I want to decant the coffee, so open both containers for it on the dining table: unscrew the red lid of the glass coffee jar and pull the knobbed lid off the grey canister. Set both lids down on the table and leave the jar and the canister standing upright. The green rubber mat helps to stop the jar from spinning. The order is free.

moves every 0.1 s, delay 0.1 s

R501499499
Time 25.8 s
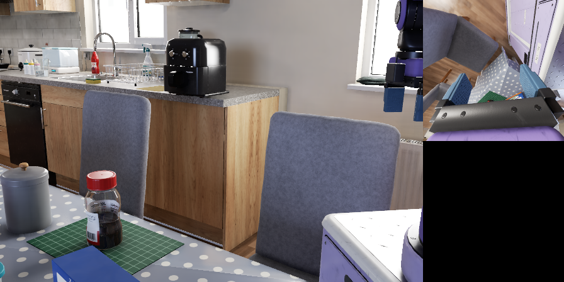C515 R599538453500600500514500401094e586407389

R499499500
R495499500
R488500500500501500500
R481500501500503500500
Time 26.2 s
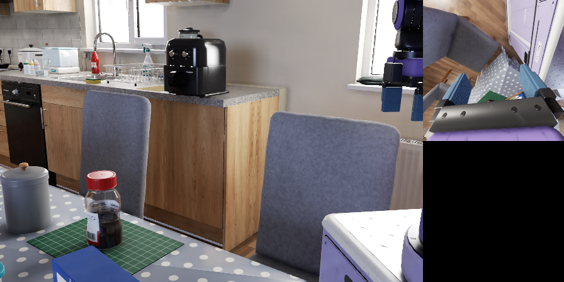C515 R596538453500600500513500401094e585407389

R473500502500504500500
R466499503500504500500
R459499503500504500500
R453499503500505501500
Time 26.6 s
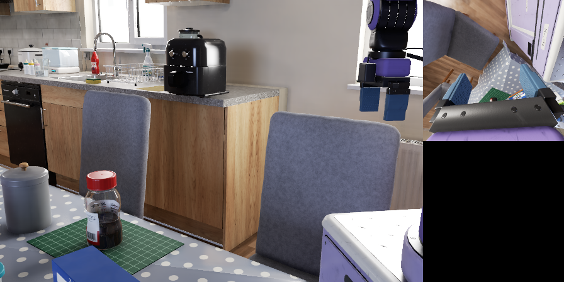C515 R581538455501600500507500400094e580407390

R449498503501506501500
R448498503501506500500
R447499503500506500500
R449501503500506501500
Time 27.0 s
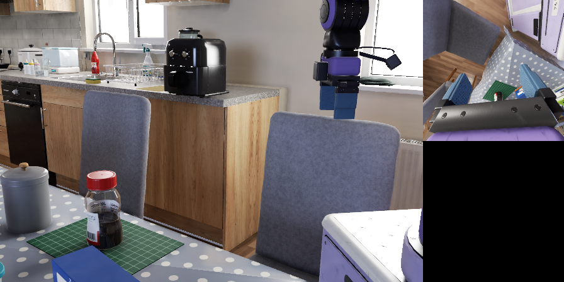C515 R559538457501600500498500400094e571408391

R448501504500506501500
R449501505500506500500
R450500505500506500500
R450500504500506501500
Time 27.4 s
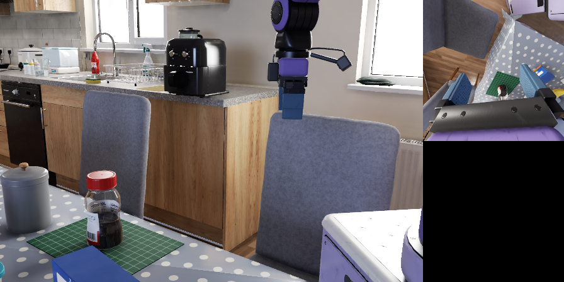C515 R535539459501600500488500401094e561410395

R450500503500506501500
R449500504500506501500
R449499503500506500500
R448499502500506500500e476511509
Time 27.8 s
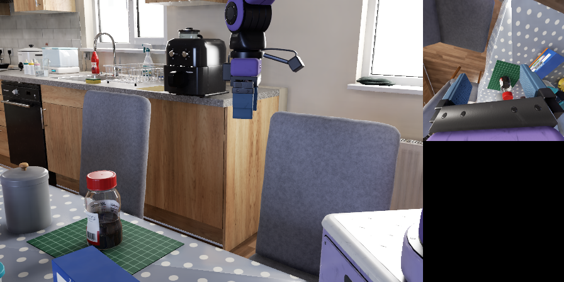C515 R512539461500600500479500402094e550415398

R451500503500505501500
R458500504500504501500
R465500503501504500500
R472500502501504500500
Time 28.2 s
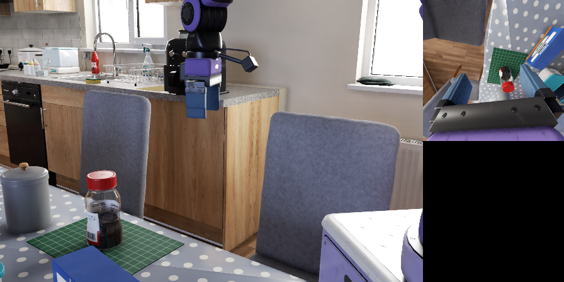C515 R493540463501600500472500404094e540419402

R480500501
R488500500500501501500
R494499500
hold
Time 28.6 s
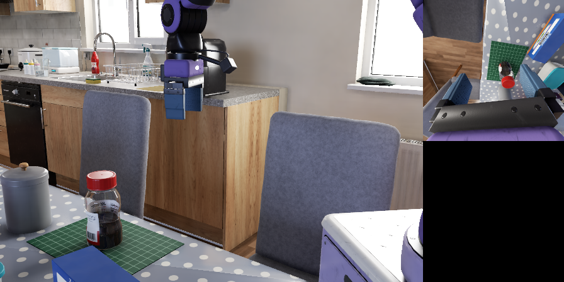C515 R486540463500600500469500405094e537422403

hold
hold
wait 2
R503498498
R503497498
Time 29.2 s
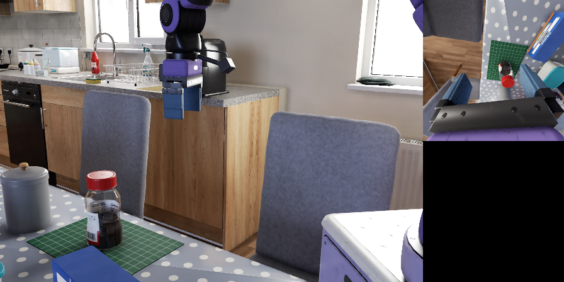C515 R486540463500600500469500405094e537421403

hold
hold
hold
R501499499500501500500
R500499499500502500500
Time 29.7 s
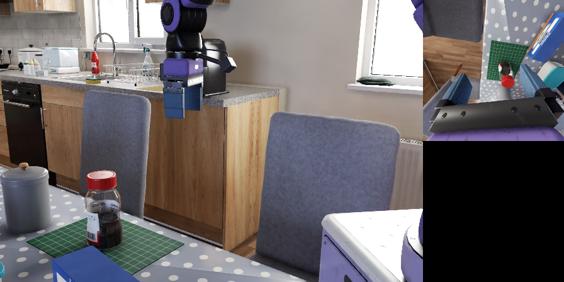C515 R486540463500600500469500405094e537421402

R498500499500504500500
R496501499500507500500
R495502500500509500500
R494502500500511500500
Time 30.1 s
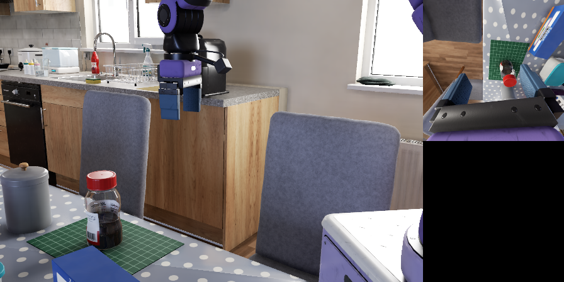C515 R484541463500600500460500408094e535422402

R492502500500513500500
R490503500501515500500
R489504500501517500500
R488505500500518501500
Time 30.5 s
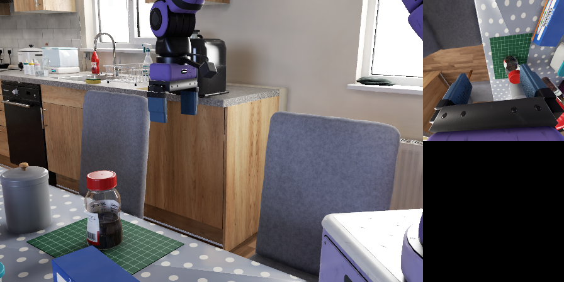C515 R480543464501600500440501420094e529425402

R488505500500519501500
R489504500500519500500
R488504499500518500500
R490504501500518500500
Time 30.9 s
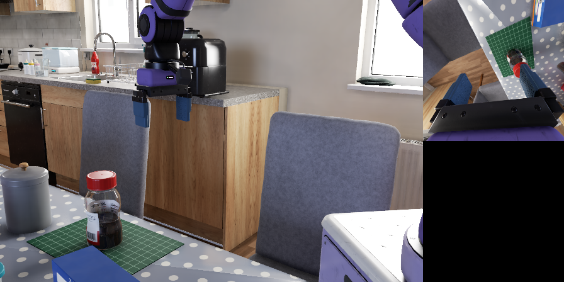C515 R474545464500600500420500440094e523428401

R489505500500519500500
R489504501501519500500
R489504500501518501500
R490505500500518500500
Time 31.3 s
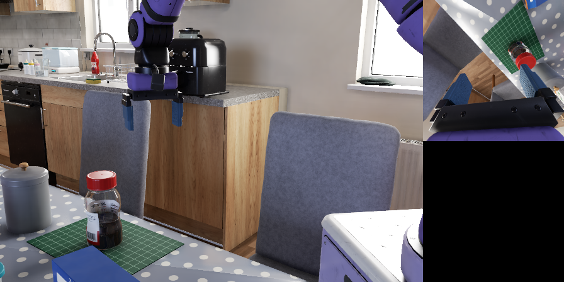C515 R468548465500600500406500465094e517431400

R490505501500519500500
R490505501500519500500
R491505501500518501500
R490504501500518501500
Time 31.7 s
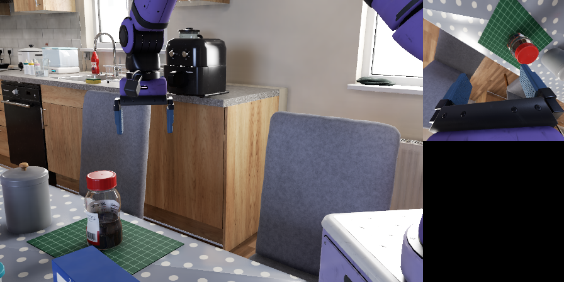C515 R464551465500600500400500493094e511435399

R490504501500519500500
R489505500500519500500
R490505500501518500500
R491505500501518500500
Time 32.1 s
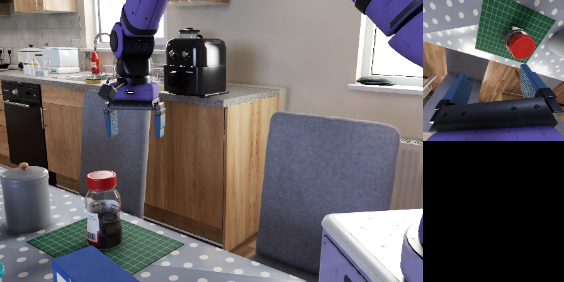C515 R459554466500600500402500522094e505440398

R490504500500519500500
R491505500500519500500
R491505500500518500500
R492505500500518500500
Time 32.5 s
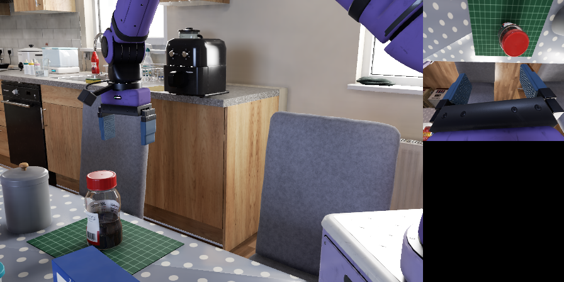C515 R454556466501600500413501549094e500444396

R493504500500519501500
R492504500501519501500
R492505500501519500500
R492505499500518500500
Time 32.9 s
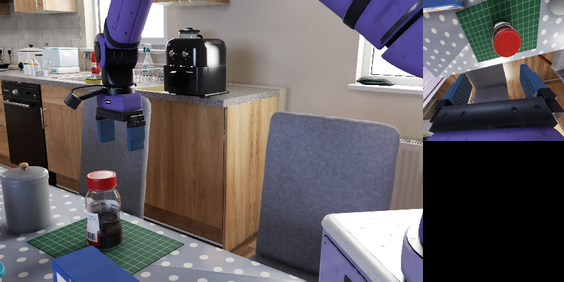C515 R450559467500600500431500572094e495449394

R493504500500518500500
R493504500500519500500
R493504500500518500500
R493505500500518501500
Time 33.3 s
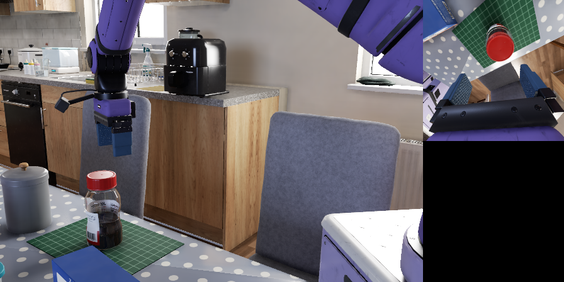C515 R446561467501600500453500589094e491454392

R494504500500519501500
R494504500500519500500
R494504501501518500500
R494505500501518500500
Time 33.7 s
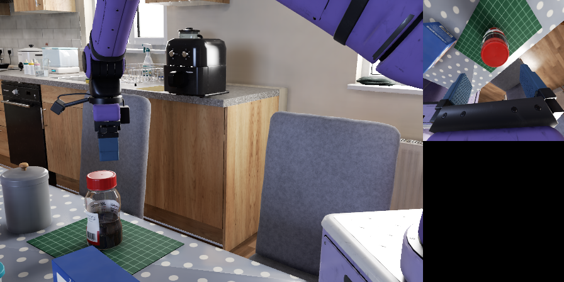C515 R443564468500600500481500598094e487458391

R495505500500518500500
R495504499500518500500
R496504499500518500500
R497504499500516500500
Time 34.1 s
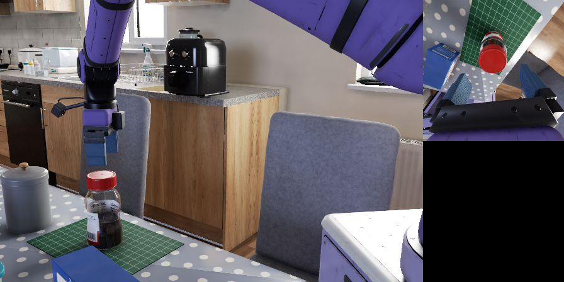C515 R440567468500600500509500600094e483463389

R498503500500513500500
R498502500500512501500
R499501499500509501500
R500501499500507500500
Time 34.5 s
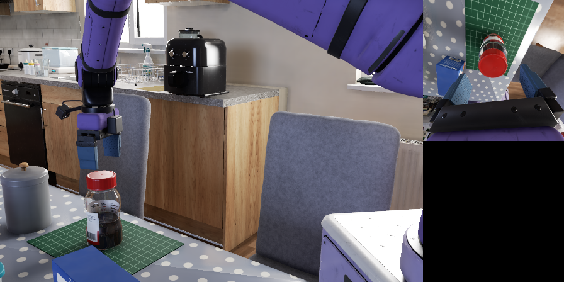C515 R439568468500600500527500596094e482465389

R501500499501505500500
R501499499501503500500
R501499499500501500500
hold
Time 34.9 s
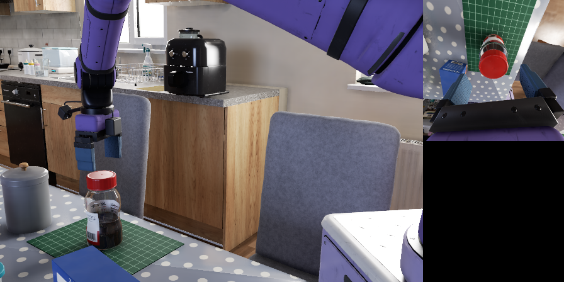C515 R439569468500600500532500595094e481466388

hold
R502498499
hold
R501500500
R501502500500500500497
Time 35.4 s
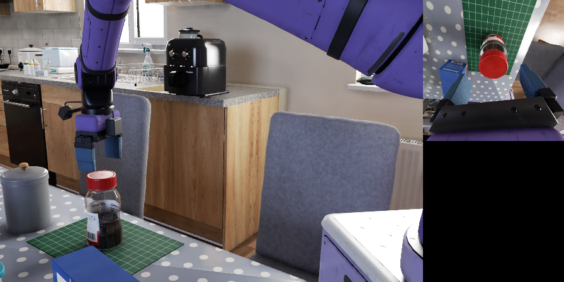C515 R439569468500600500531500595094e481466388

R501505499
R500508499500500500496
R500511500
R501512500500500500497
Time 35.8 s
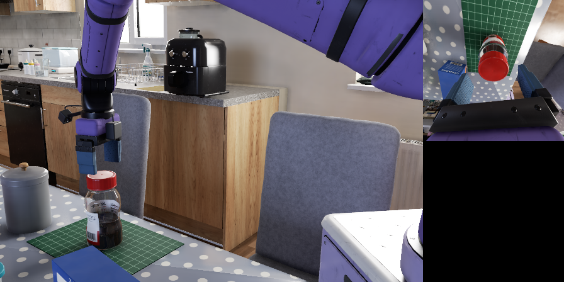C515 R439572468500600500531500595087e480469389

R501512500
R501512499
R501511498
R501509498500500501497
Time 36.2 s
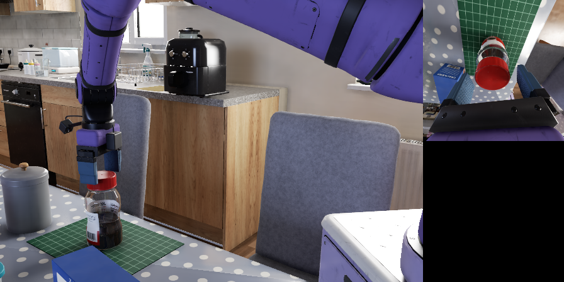C515 R439578468501600500531500595084e479472390

R501505499
R502502500
hold
hold
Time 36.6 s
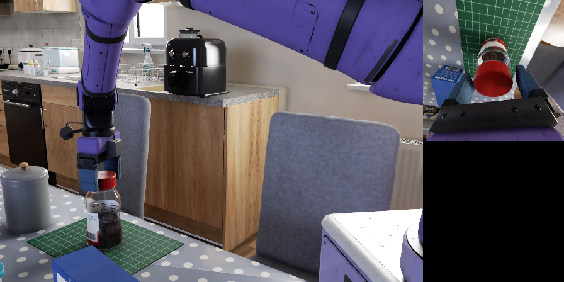C515 R439581468500600500531500595081e479473391

R501499499501500500460
R501499499501500500460
R501499499500500500460
R501499500500500500490
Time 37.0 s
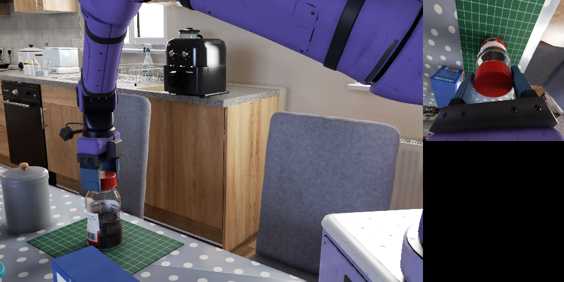C515 R439581468500600500531500595064e479473391

R501499500500500500490
R501499499500500500490
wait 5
R502500500
R502503500
R501506500
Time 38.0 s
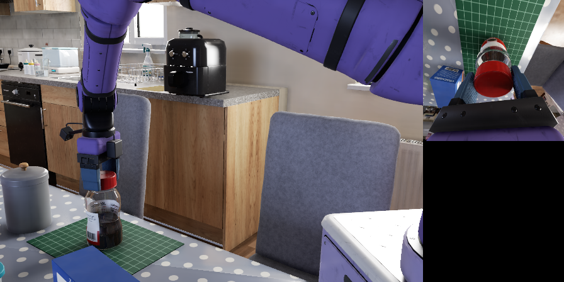C515 R439581468500600500531500595064e479473391

R501509499
R502510499
R502511499
hold
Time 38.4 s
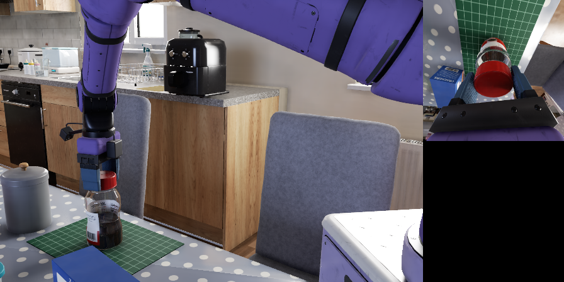C515 R439581468500600500531500595064e479473391

R502512499
hold
R502512500500498500500
R502512500500496500500
R502512499500493500500
R501512499500490500500
R501512499500487500500
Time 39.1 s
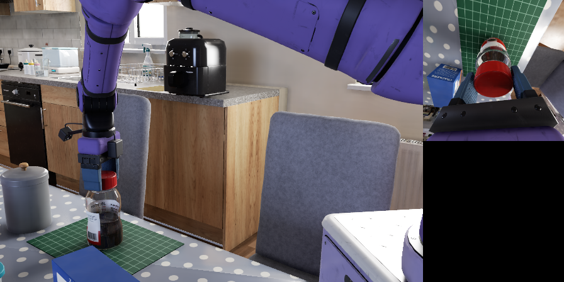C515 R439581468500600501524499597064e479473391

R501513498499486500500
R501512498499487500500
R501512497499486500500
R501512497499485500500
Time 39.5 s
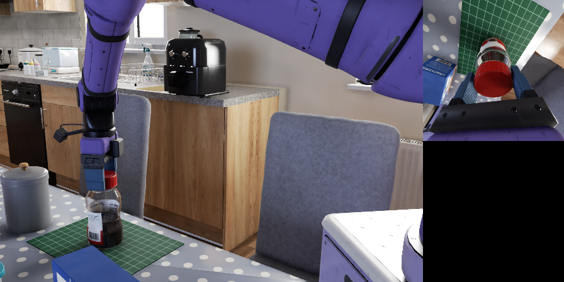C515 R439581469500600501507499600064e480472393

R501513497499486499500
R501512497499488499500
R501512497499490500500
R501513497499493499500
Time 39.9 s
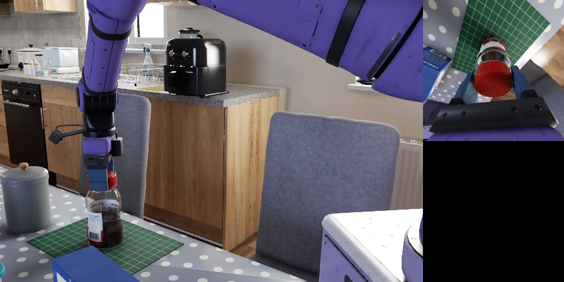C515 R439581469499600501491499600064e481471394

R501513497499495499500
hold
hold
hold
R502513497499497499500
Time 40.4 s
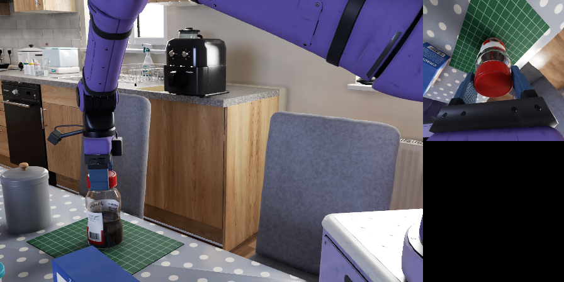C515 R439581469500600501488499599064e481471394

R502513497499494499500
R502514497499490499500
R502514497499487499500
R502514497499484499500
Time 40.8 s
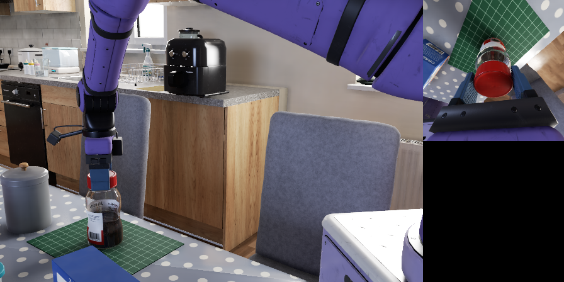C515 R439581469499600501479499598064e482470395

R501514497499482499500
R502514497499481499500
R502514497499482499500
R502514497499482499500
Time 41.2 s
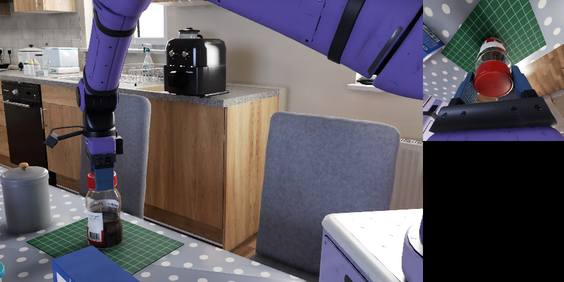C515 R439581469499600501455499589064e484469398

R502514496499482499500
R502514497499482499500
R502514497499482499500
R502514497499483499500
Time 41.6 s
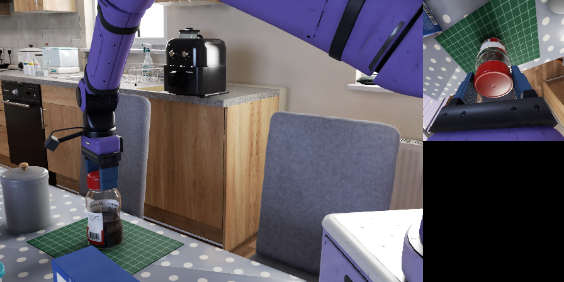C515 R439581469499600501433499574064e486467400

R502514497499486499500
R502514497499490499500
R502514497499494499500
hold
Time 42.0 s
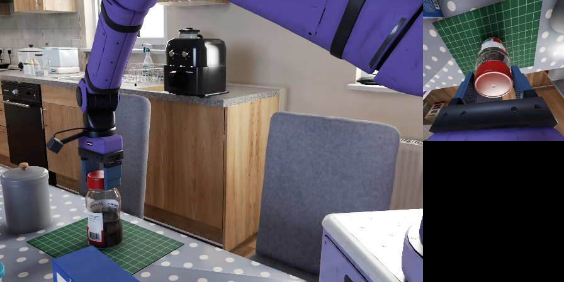C515 R439581469499600501421499561064e487467402

hold
R502513496
R502510496499497499500
R502506497499494499500
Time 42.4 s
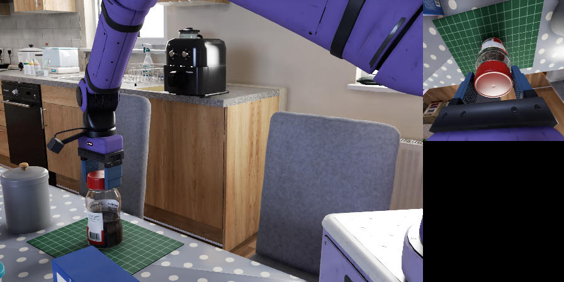C515 R439581469499600501419499559064e487466402

R502505497499491499500
R502504497499487498500
R502503497500482498500
R502503497499478499500
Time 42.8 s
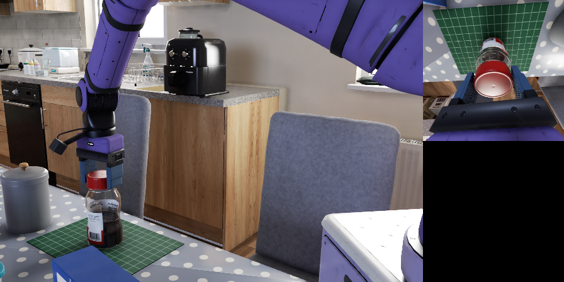C515 R439581468499600501410499543064e489465403

R502502498499473499500
R502502498499469499500
R502502497500465498500
R502503497500464499500
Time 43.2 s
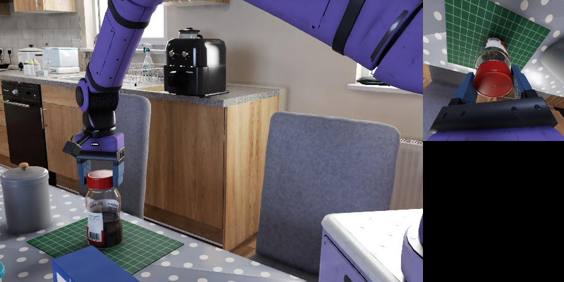C515 R439581468499600501400499499064e492464407

R502503498500463499500
R502502498500462499500
R502502498500462499500
R502502498500463499500
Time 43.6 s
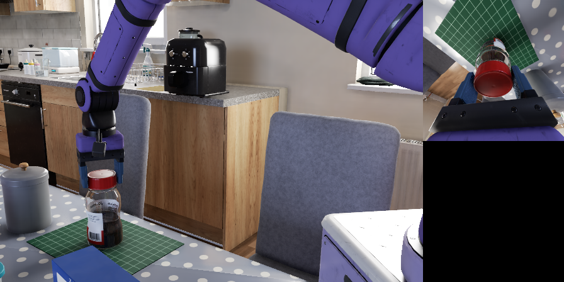C515 R439581468499600500416499446064e496463412

R502502499500462499500
R502503499500463499500
R502502499500463499500
R502502498501463499500
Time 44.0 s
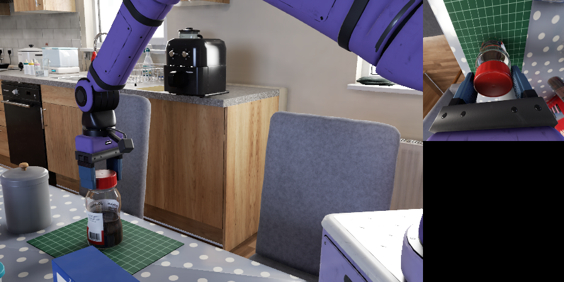C515 R439581468500600500457499410064e501463418

R502502498501462500500
R502503499501462500500
R501503499500462500500
R501502499501463500500
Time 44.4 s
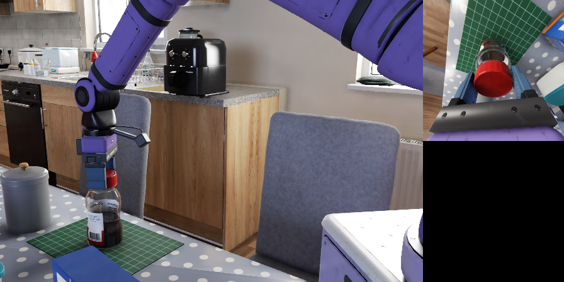C515 R439580468500600500513500401064e505463423

R501502499501463500500
R501502499500463500500
R502502499500462501500
R502502499501462501500
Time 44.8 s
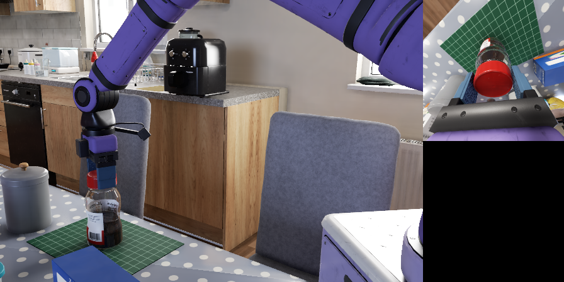C515 R439580468500600500563500422064e509464428

R501502498501462500500
R501502499500462500500
R501502499500463501500
R502502499500463501500
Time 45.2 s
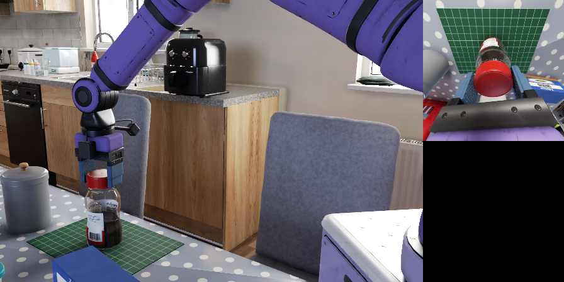C515 R439580468501600500595500468064e513466432

R501502499500463501500
R501502499500463501500
R501502499500464501500
R502502499500467500500
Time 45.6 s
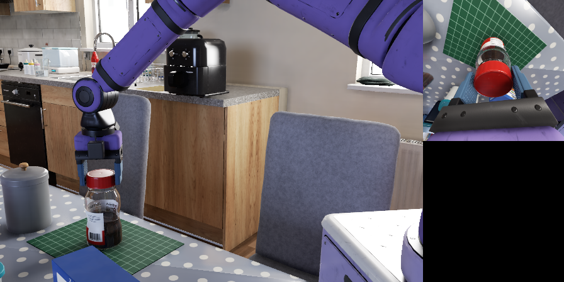C515 R439580468500600500597500523064e517468437

R502502499500471500500
R502501498499475501500
R502501499499480501500
R502502499500484500500
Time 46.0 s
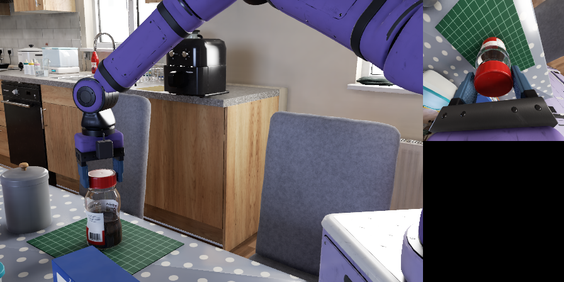C515 R439580468500600500582500557064e520470440

R501502498500489500500
R501502498499494500500
R502501499499497500500
hold
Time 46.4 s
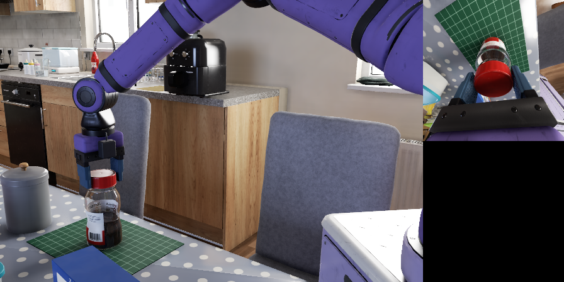C515 R439580468500600500576500565064e520470440

hold
R502501499500493500500
R502501498500487500500
R501501498499485500500
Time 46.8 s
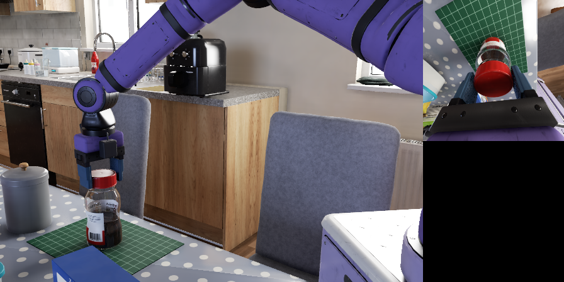C515 R439580468500600501569499573064e521471441

R501500499499485500500
R502499499500487500500
R502499499500490500500
R501497498
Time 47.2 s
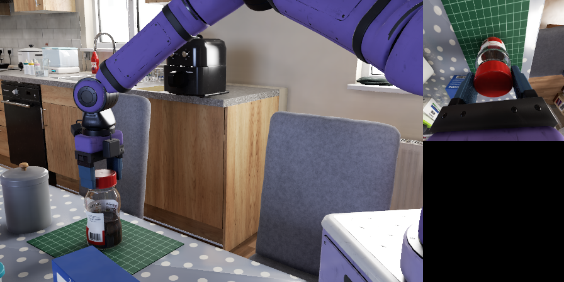C515 R439580468500600500554500584064e522472442

R501496499
R501495499
R502496499
R502497499
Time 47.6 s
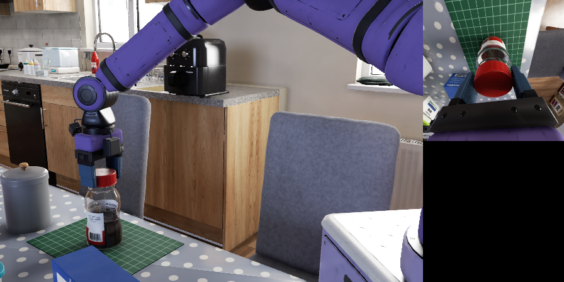C515 R439579468500600500553500585064e522471442

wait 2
R501497499
R501495499
R501492500
R501490500
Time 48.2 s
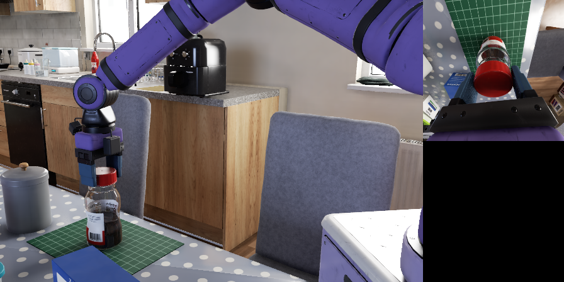C515 R439578468500600500553500585064e523470442

R501487499
R500485498
R498482496
R495480494
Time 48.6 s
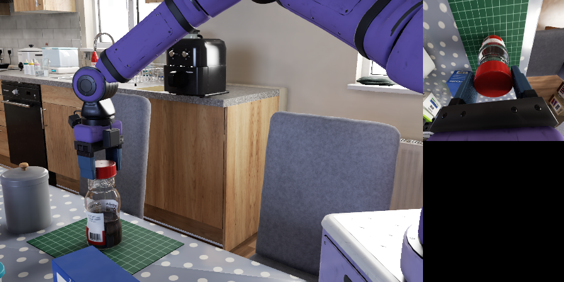C515 R439573468500600500553500585064e524467441

R489484490
R483490485500501500500
R478495481500502500500
R477498480500502501500
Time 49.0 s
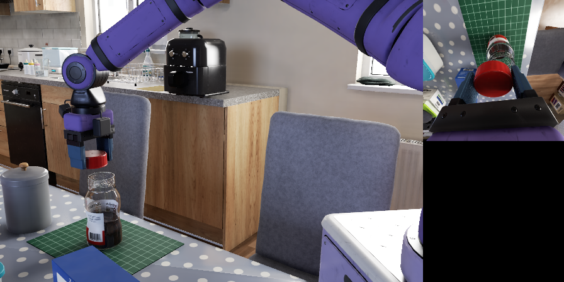C515 R433567463501600500554500584064e519466437

R476502479500502501500
R475505478500502500500
R475509476500502500500
R476511477500503500500
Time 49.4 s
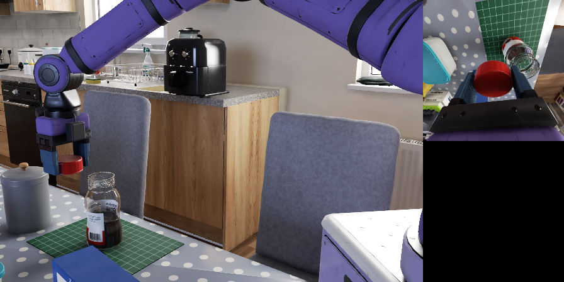C515 R421570454500600500557500582064e510470432

R477516479
R478520480501502501500
R482523483501502501500
R485526486500502500500
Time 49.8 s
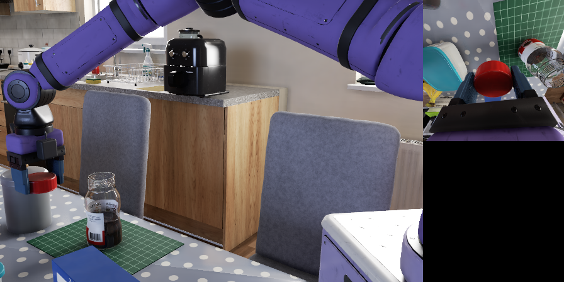C515 R411578445500600500560500580064e500478428

R489530491500502500500
R493531494500502501500e489527500
R497531496500502501500
R499530497500502500500
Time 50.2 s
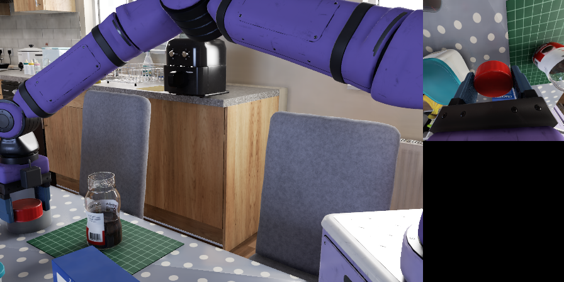C515 R406592442500600500562500579064e495490427

R499529497
R500526498
R501523499
R501520499
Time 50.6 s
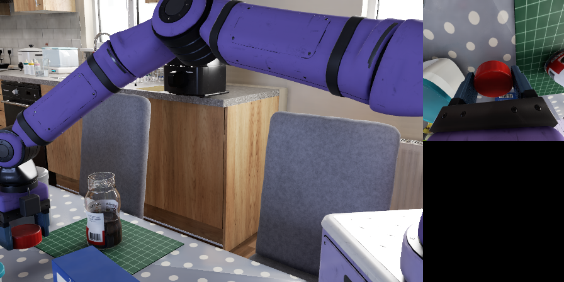C515 R406604441501600500563500578064e492498426

R501517499
R501514499
R502510499
R502508498
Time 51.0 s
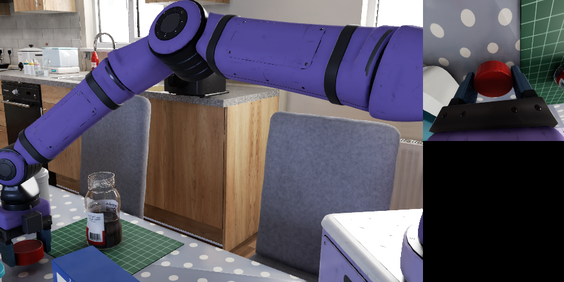C515 R406612441500600500563500578064e491503426

R501504499
R500502499
hold
hold
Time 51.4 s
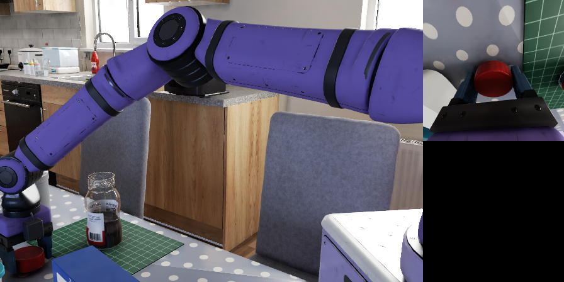C515 R406615441500600500563500578064e490505426

hold
hold
hold
R500498499
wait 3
R501499500
R501500500
R501501499
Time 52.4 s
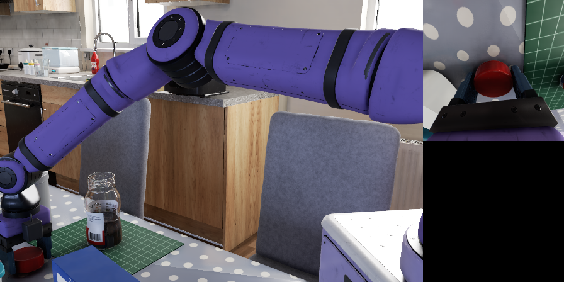C515 R406615441500600500563500578064e490505426

R500502499
R500502500
R501501500
R501500499
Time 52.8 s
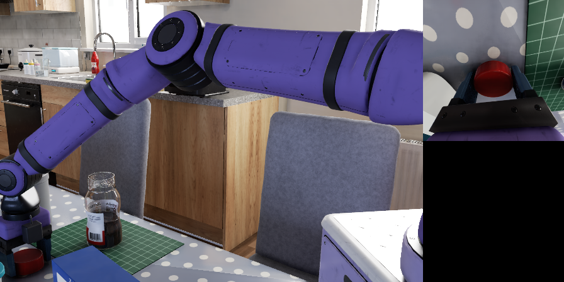C515 R406616441500600500563500578064e490506426

R501500499
R501500499
R501500500
R501501499
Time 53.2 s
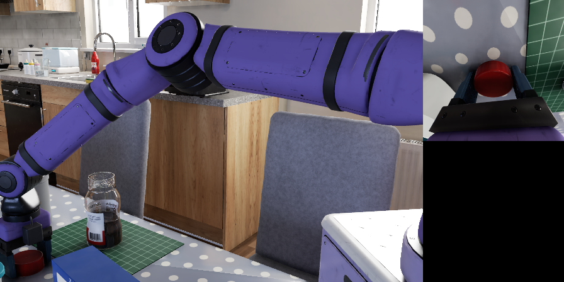C515 R406617441500600500563500578064e490507425

R501498499
hold
hold
hold
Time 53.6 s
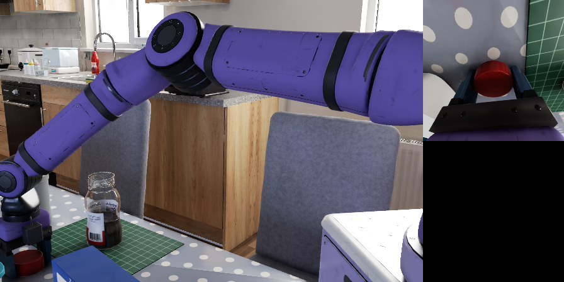C515 R406617441500600500563500578064e490507425

hold
hold
R501499500500500500518
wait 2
R500498499
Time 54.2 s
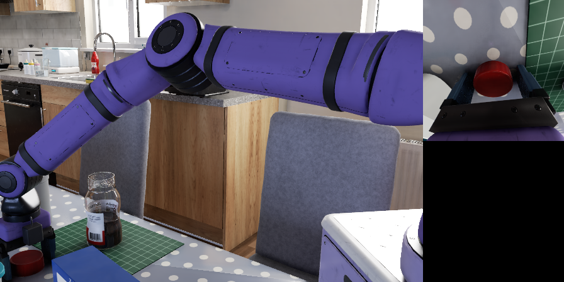C515 R406617441500600500563500578082e490507425

hold
R501498499
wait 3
R501497499
R501495499
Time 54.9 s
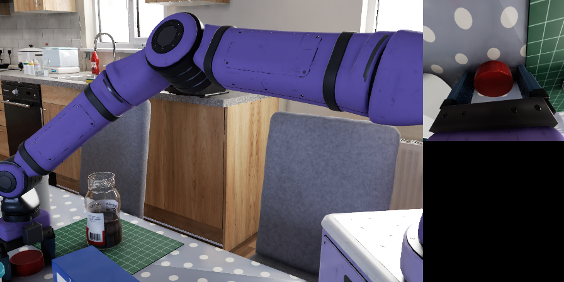C515 R406617441500600500563500578082e490507425

R501492500
R501490500
R501487500
R501483499
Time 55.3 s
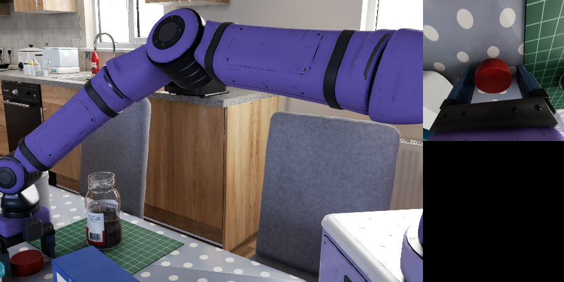C515 R406614441500600500563500578082e490504426

R500479499
R500476499
R501473499
R501470499
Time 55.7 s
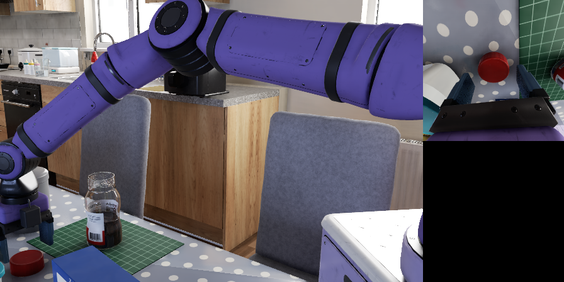C515 R405605441500600500563500578082e492497426

R501467500501500501500
R501466501501501502500
R500464503502501503500
R499465505504501504497
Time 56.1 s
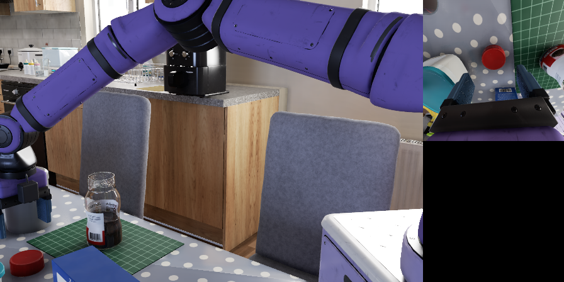C515 R405591441498600501564500577082e495485426

R498465507505501506500
R497466509506501507495
R496467513507501508500
R494468517508501509494
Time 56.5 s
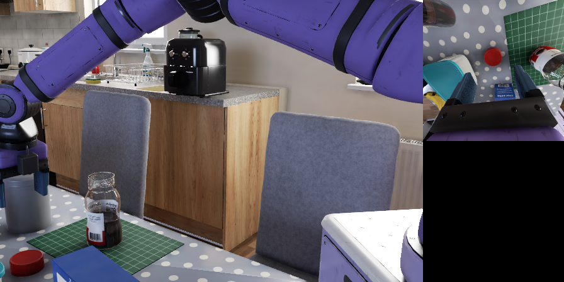C515 R404577445489599509565500576074e499473424

R493471522508502510500
R491474526509502511494
R490479530509502511500
R489483532509501510495
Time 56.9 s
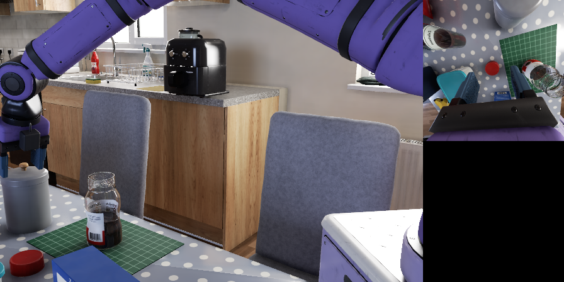C515 R400565456475594522567500575062e502467422

R489488533509501509500e499504502
R488492533509502509496e497508502
R488495534508502509500
R488498531507501508500
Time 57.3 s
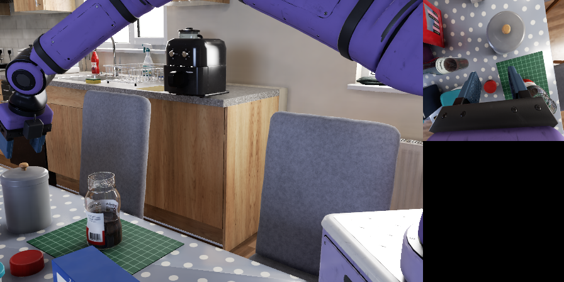C515 R394561471463586535568500573053e501470423

R488500529506501506500
R488503526505501504500
R490504522503501503500
R492505518502500503500
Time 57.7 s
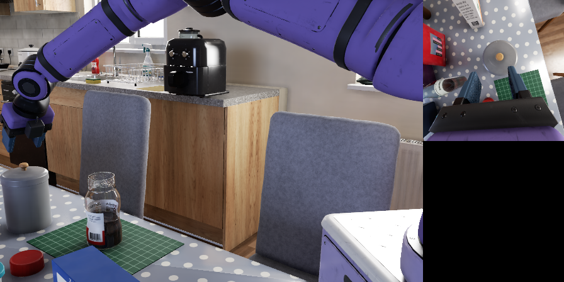C515 R389562484457580542569500572053e497480425

R494506515
R496507512
R497506508
R497505505
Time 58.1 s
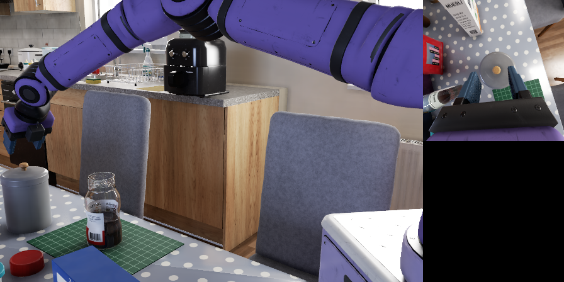C515 R386566490456579543569500572053e496488428

R498503503
R499502502
hold
hold
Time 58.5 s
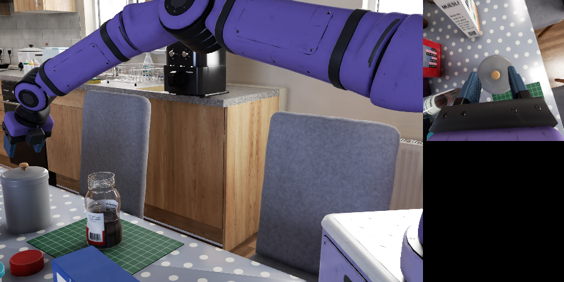C515 R385567492456579543569500572053e495491428

hold
R501499499500500500497
R500500500500500500494
R499503501
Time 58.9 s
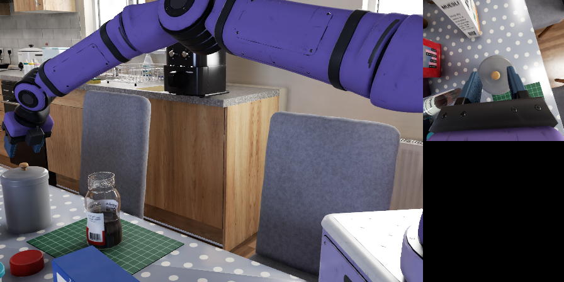C515 R385568492456579543569500572047e495492428

R498506502500500500496
R498508503
R498508503500500500496
R498509503
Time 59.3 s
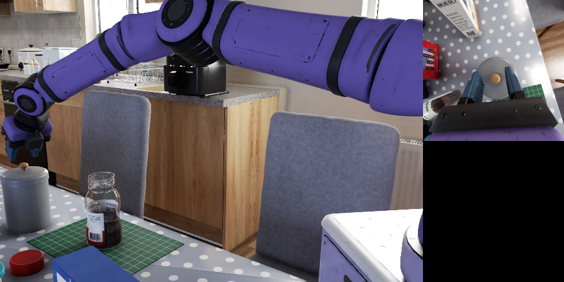C515 R383572494456579542569500572039e494497428

R498509503500500500497
R500508502
R501507500
R501504500
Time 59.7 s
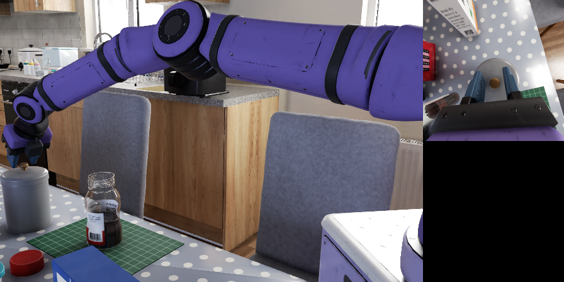C515 R382576495456579542569500572036e493503428

R501502499
R501500499
R501499499
hold
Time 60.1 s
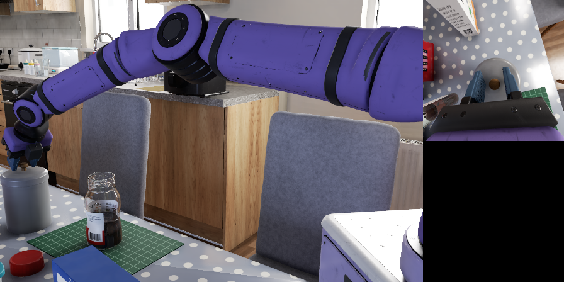C515 R382577495456579542569500572036e492503428

R501498499500500501464
hold
hold
hold
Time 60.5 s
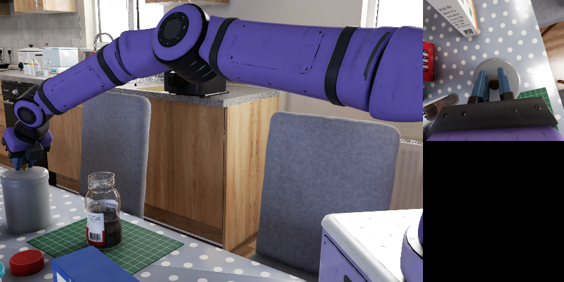C515 R382577495456579542569500572019e492503428

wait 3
R501497499
R501495500
R501494500
R502495500
R501494499
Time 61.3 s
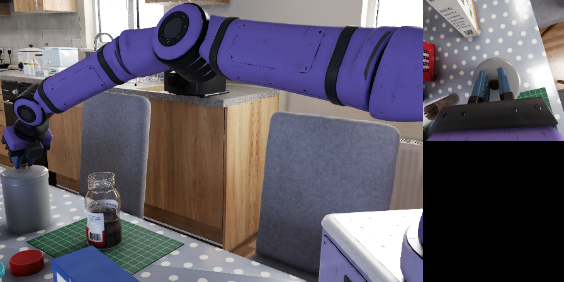C515 R382576495455579542569501572019e493503428

R501494499
R501494499
R502495500
R501496499
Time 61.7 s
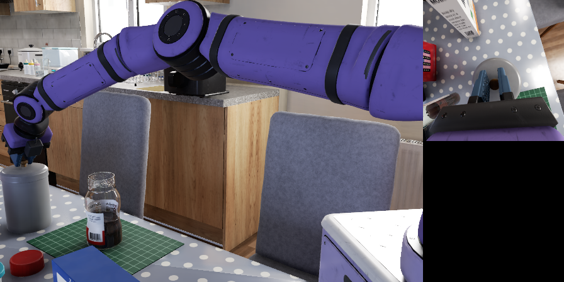C515 R382575495455579542569501572019e493502428

R501497499
hold
hold
R501496499
R501495499
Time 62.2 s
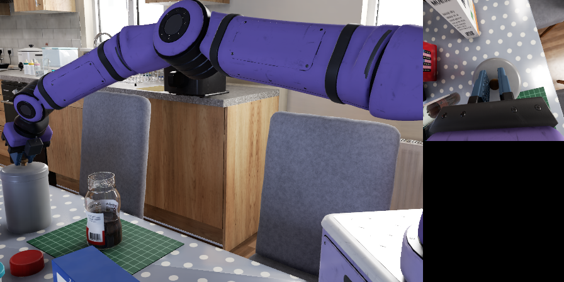C515 R382574495455579542569501572019e493501428

R501492498
R502490498
R501486499
R501484499
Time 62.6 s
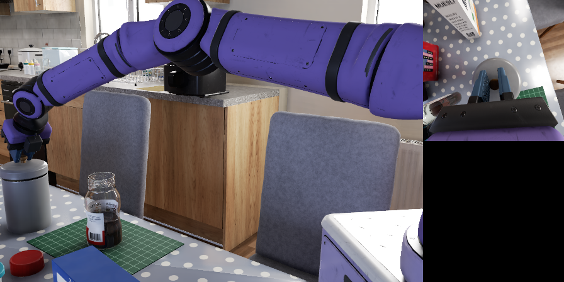C515 R382571495455579542569500572019e493499428

R501481499
R502478499
R505476496
R509475493
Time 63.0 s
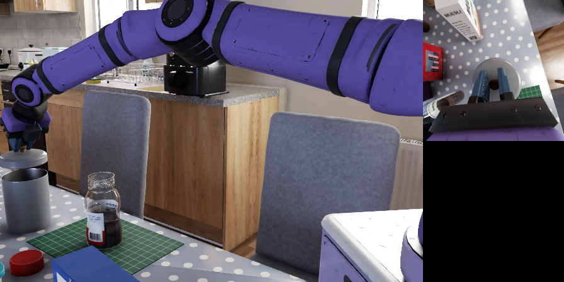C515 R383563494455579542569501572019e495492428

R516476489
R522480486
R528485483
R533490481500500499500
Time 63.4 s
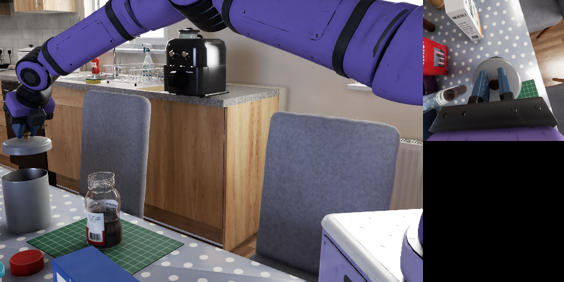C515 R390555490455579543569501572019e502474427

R537493479
R539495477e517458486
R542496476e515459482
R544496475e512459475
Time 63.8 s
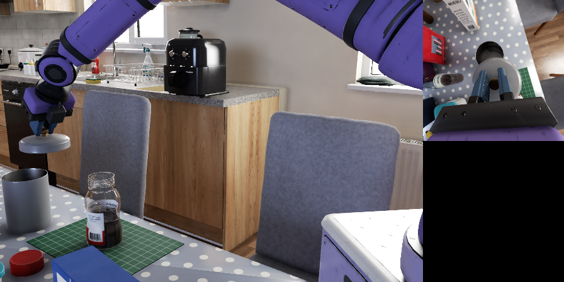C515 R406553481455579543569500572019e509455420

R545497475e508462469
R544499476e501468463
R538500479e494475460
R533501481e487483456
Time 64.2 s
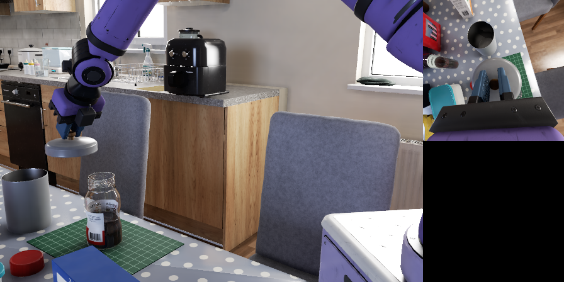C515 R425552470455579542569500572019e509440403

R532502481e482489451
R537501478e481490446
R542500475e485491448
R544500475e491493454
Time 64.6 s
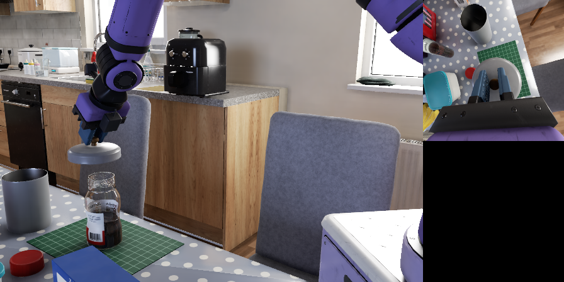C515 R440553462456579542569500572019e502435381

R542502475e494495464
R542505475e496496469
R543508475e496498474
R544510476e495501478
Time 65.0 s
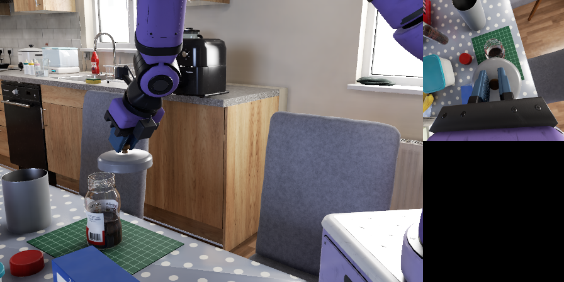C515 R459555451456579543569500572019e500433367

R543512476e493504482
R541518476e488510485
R537524477e481518489
R531530481e475527494
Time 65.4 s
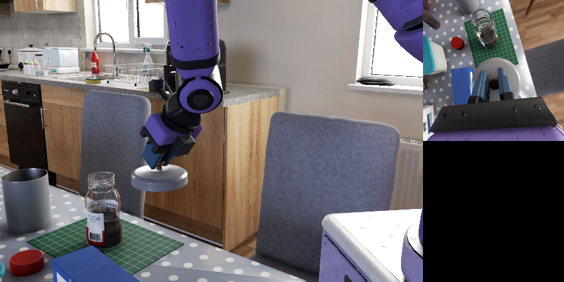C515 R477562440456579543569500572019e495438360

R525533486
R518535491
R512536494
R507533497
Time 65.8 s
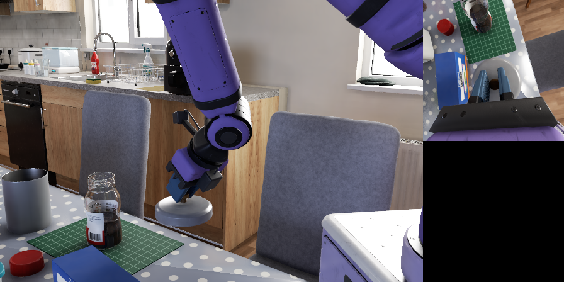C515 R486577435456579543569500572019e482454361

R504531499
R502529500
R502526500
R501523500
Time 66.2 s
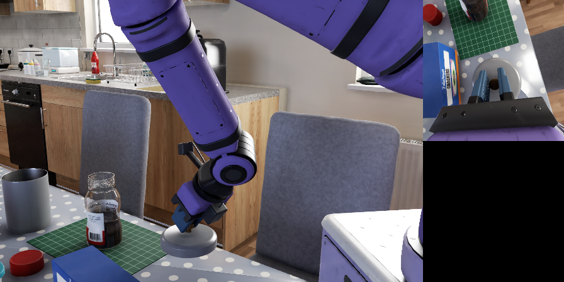C515 R487591435456579542569500572019e474469363

R501519500
R501516499
R501514499e495515504
R501510499
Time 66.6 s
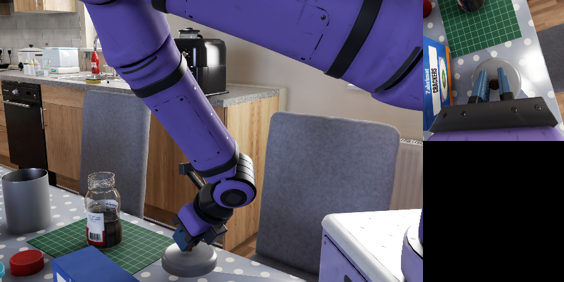C515 R487600435456579542569500572019e470478365

R502507499
R501505499
R501503500
hold
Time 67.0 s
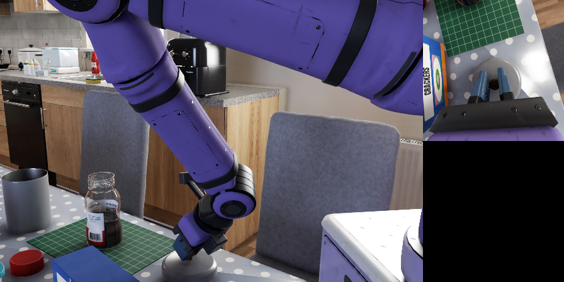C515 R487604435456579543569500572019e469481365

hold
hold
R501500499
R501501499
R501502499
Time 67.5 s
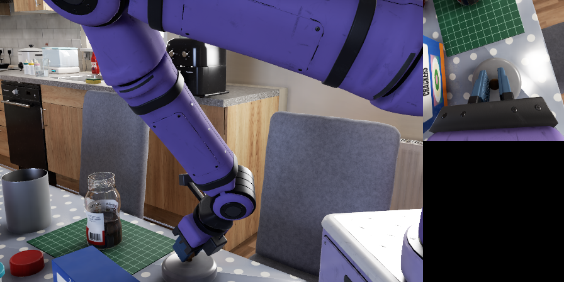C515 R487604435456579542569500572019e469482365

R501503499
R501503500
R501502500
R501501500
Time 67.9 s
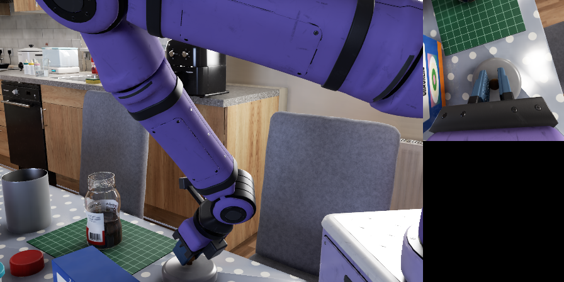C515 R488606435456579542569500572019e469484365

R501501500
R501501500
R501501499
hold
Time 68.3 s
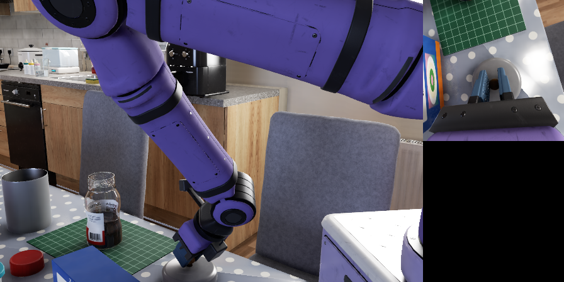C515 R488607435456579543569500572019e468485365

R501500499
R501501500
hold
R501499500
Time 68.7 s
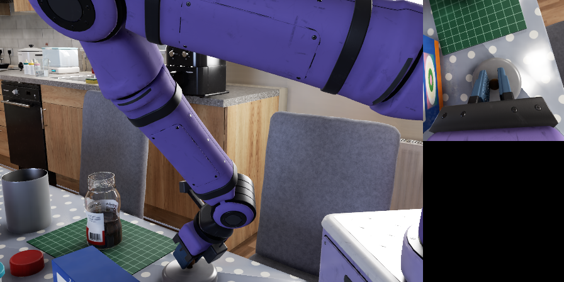C515 R488608435456579542569500572019e468485366

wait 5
R501499500500500500523
hold
hold
hold
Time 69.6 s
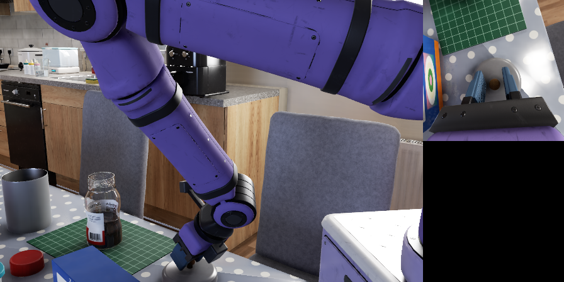C515 R488608435456579542569500572042e468485366

R501498499501500500503
R501496499
R500493500500500500508
R501488500
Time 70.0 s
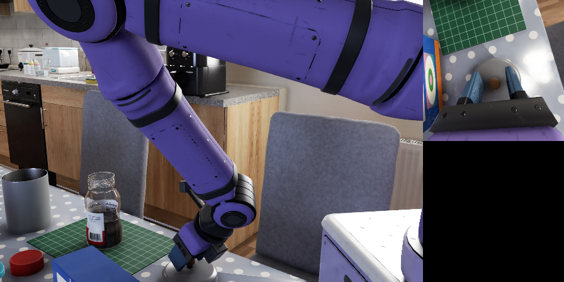C515 R488607435456579543569500572053e468484365

R502482499500500500514
R501474498
R500468498500500500516
R500465499
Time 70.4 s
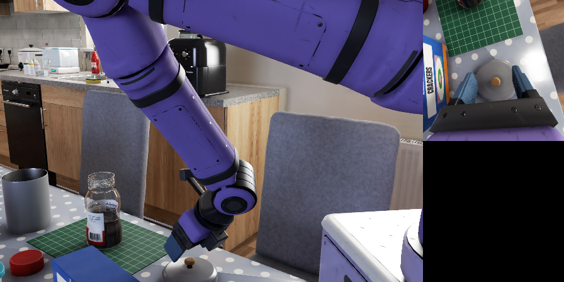C515 R488598434456579543569500572078e472473363

R501463499500500501511
R501463500
R501464500e524458497
R501464501
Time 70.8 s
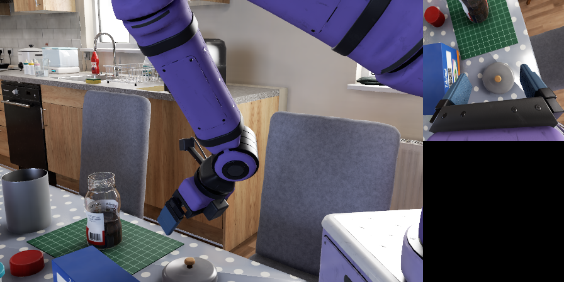C515 R488582434455579543569500572094e481455361

R501465501
R501470499
R501477499
R501484500
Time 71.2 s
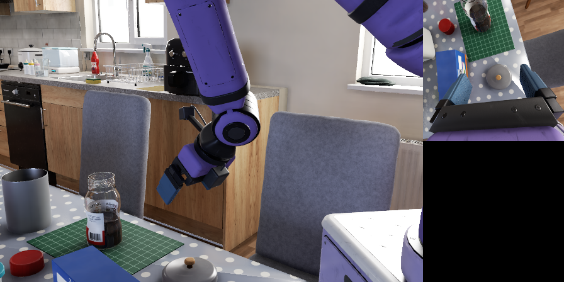C515 R488568434455579543569500572094e491441359

R501490500
hold
hold
hold
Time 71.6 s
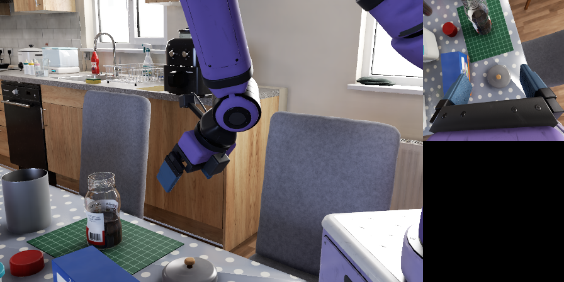C515 R488565434455579543569500572094e493439358

hold
hold
hold
hold
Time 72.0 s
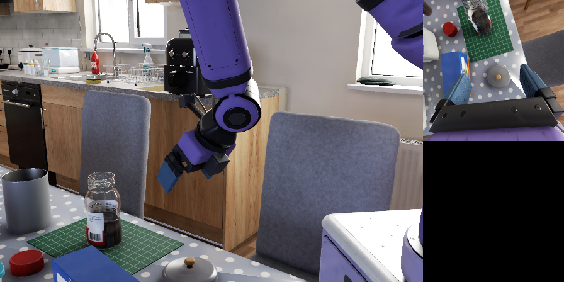C515 R488565434455579543569500572094e493439358

hold
hold
hold
hold
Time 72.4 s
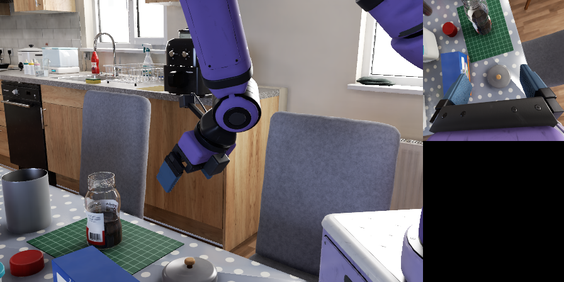C515 R488565434455579543569500572094e493439358

done
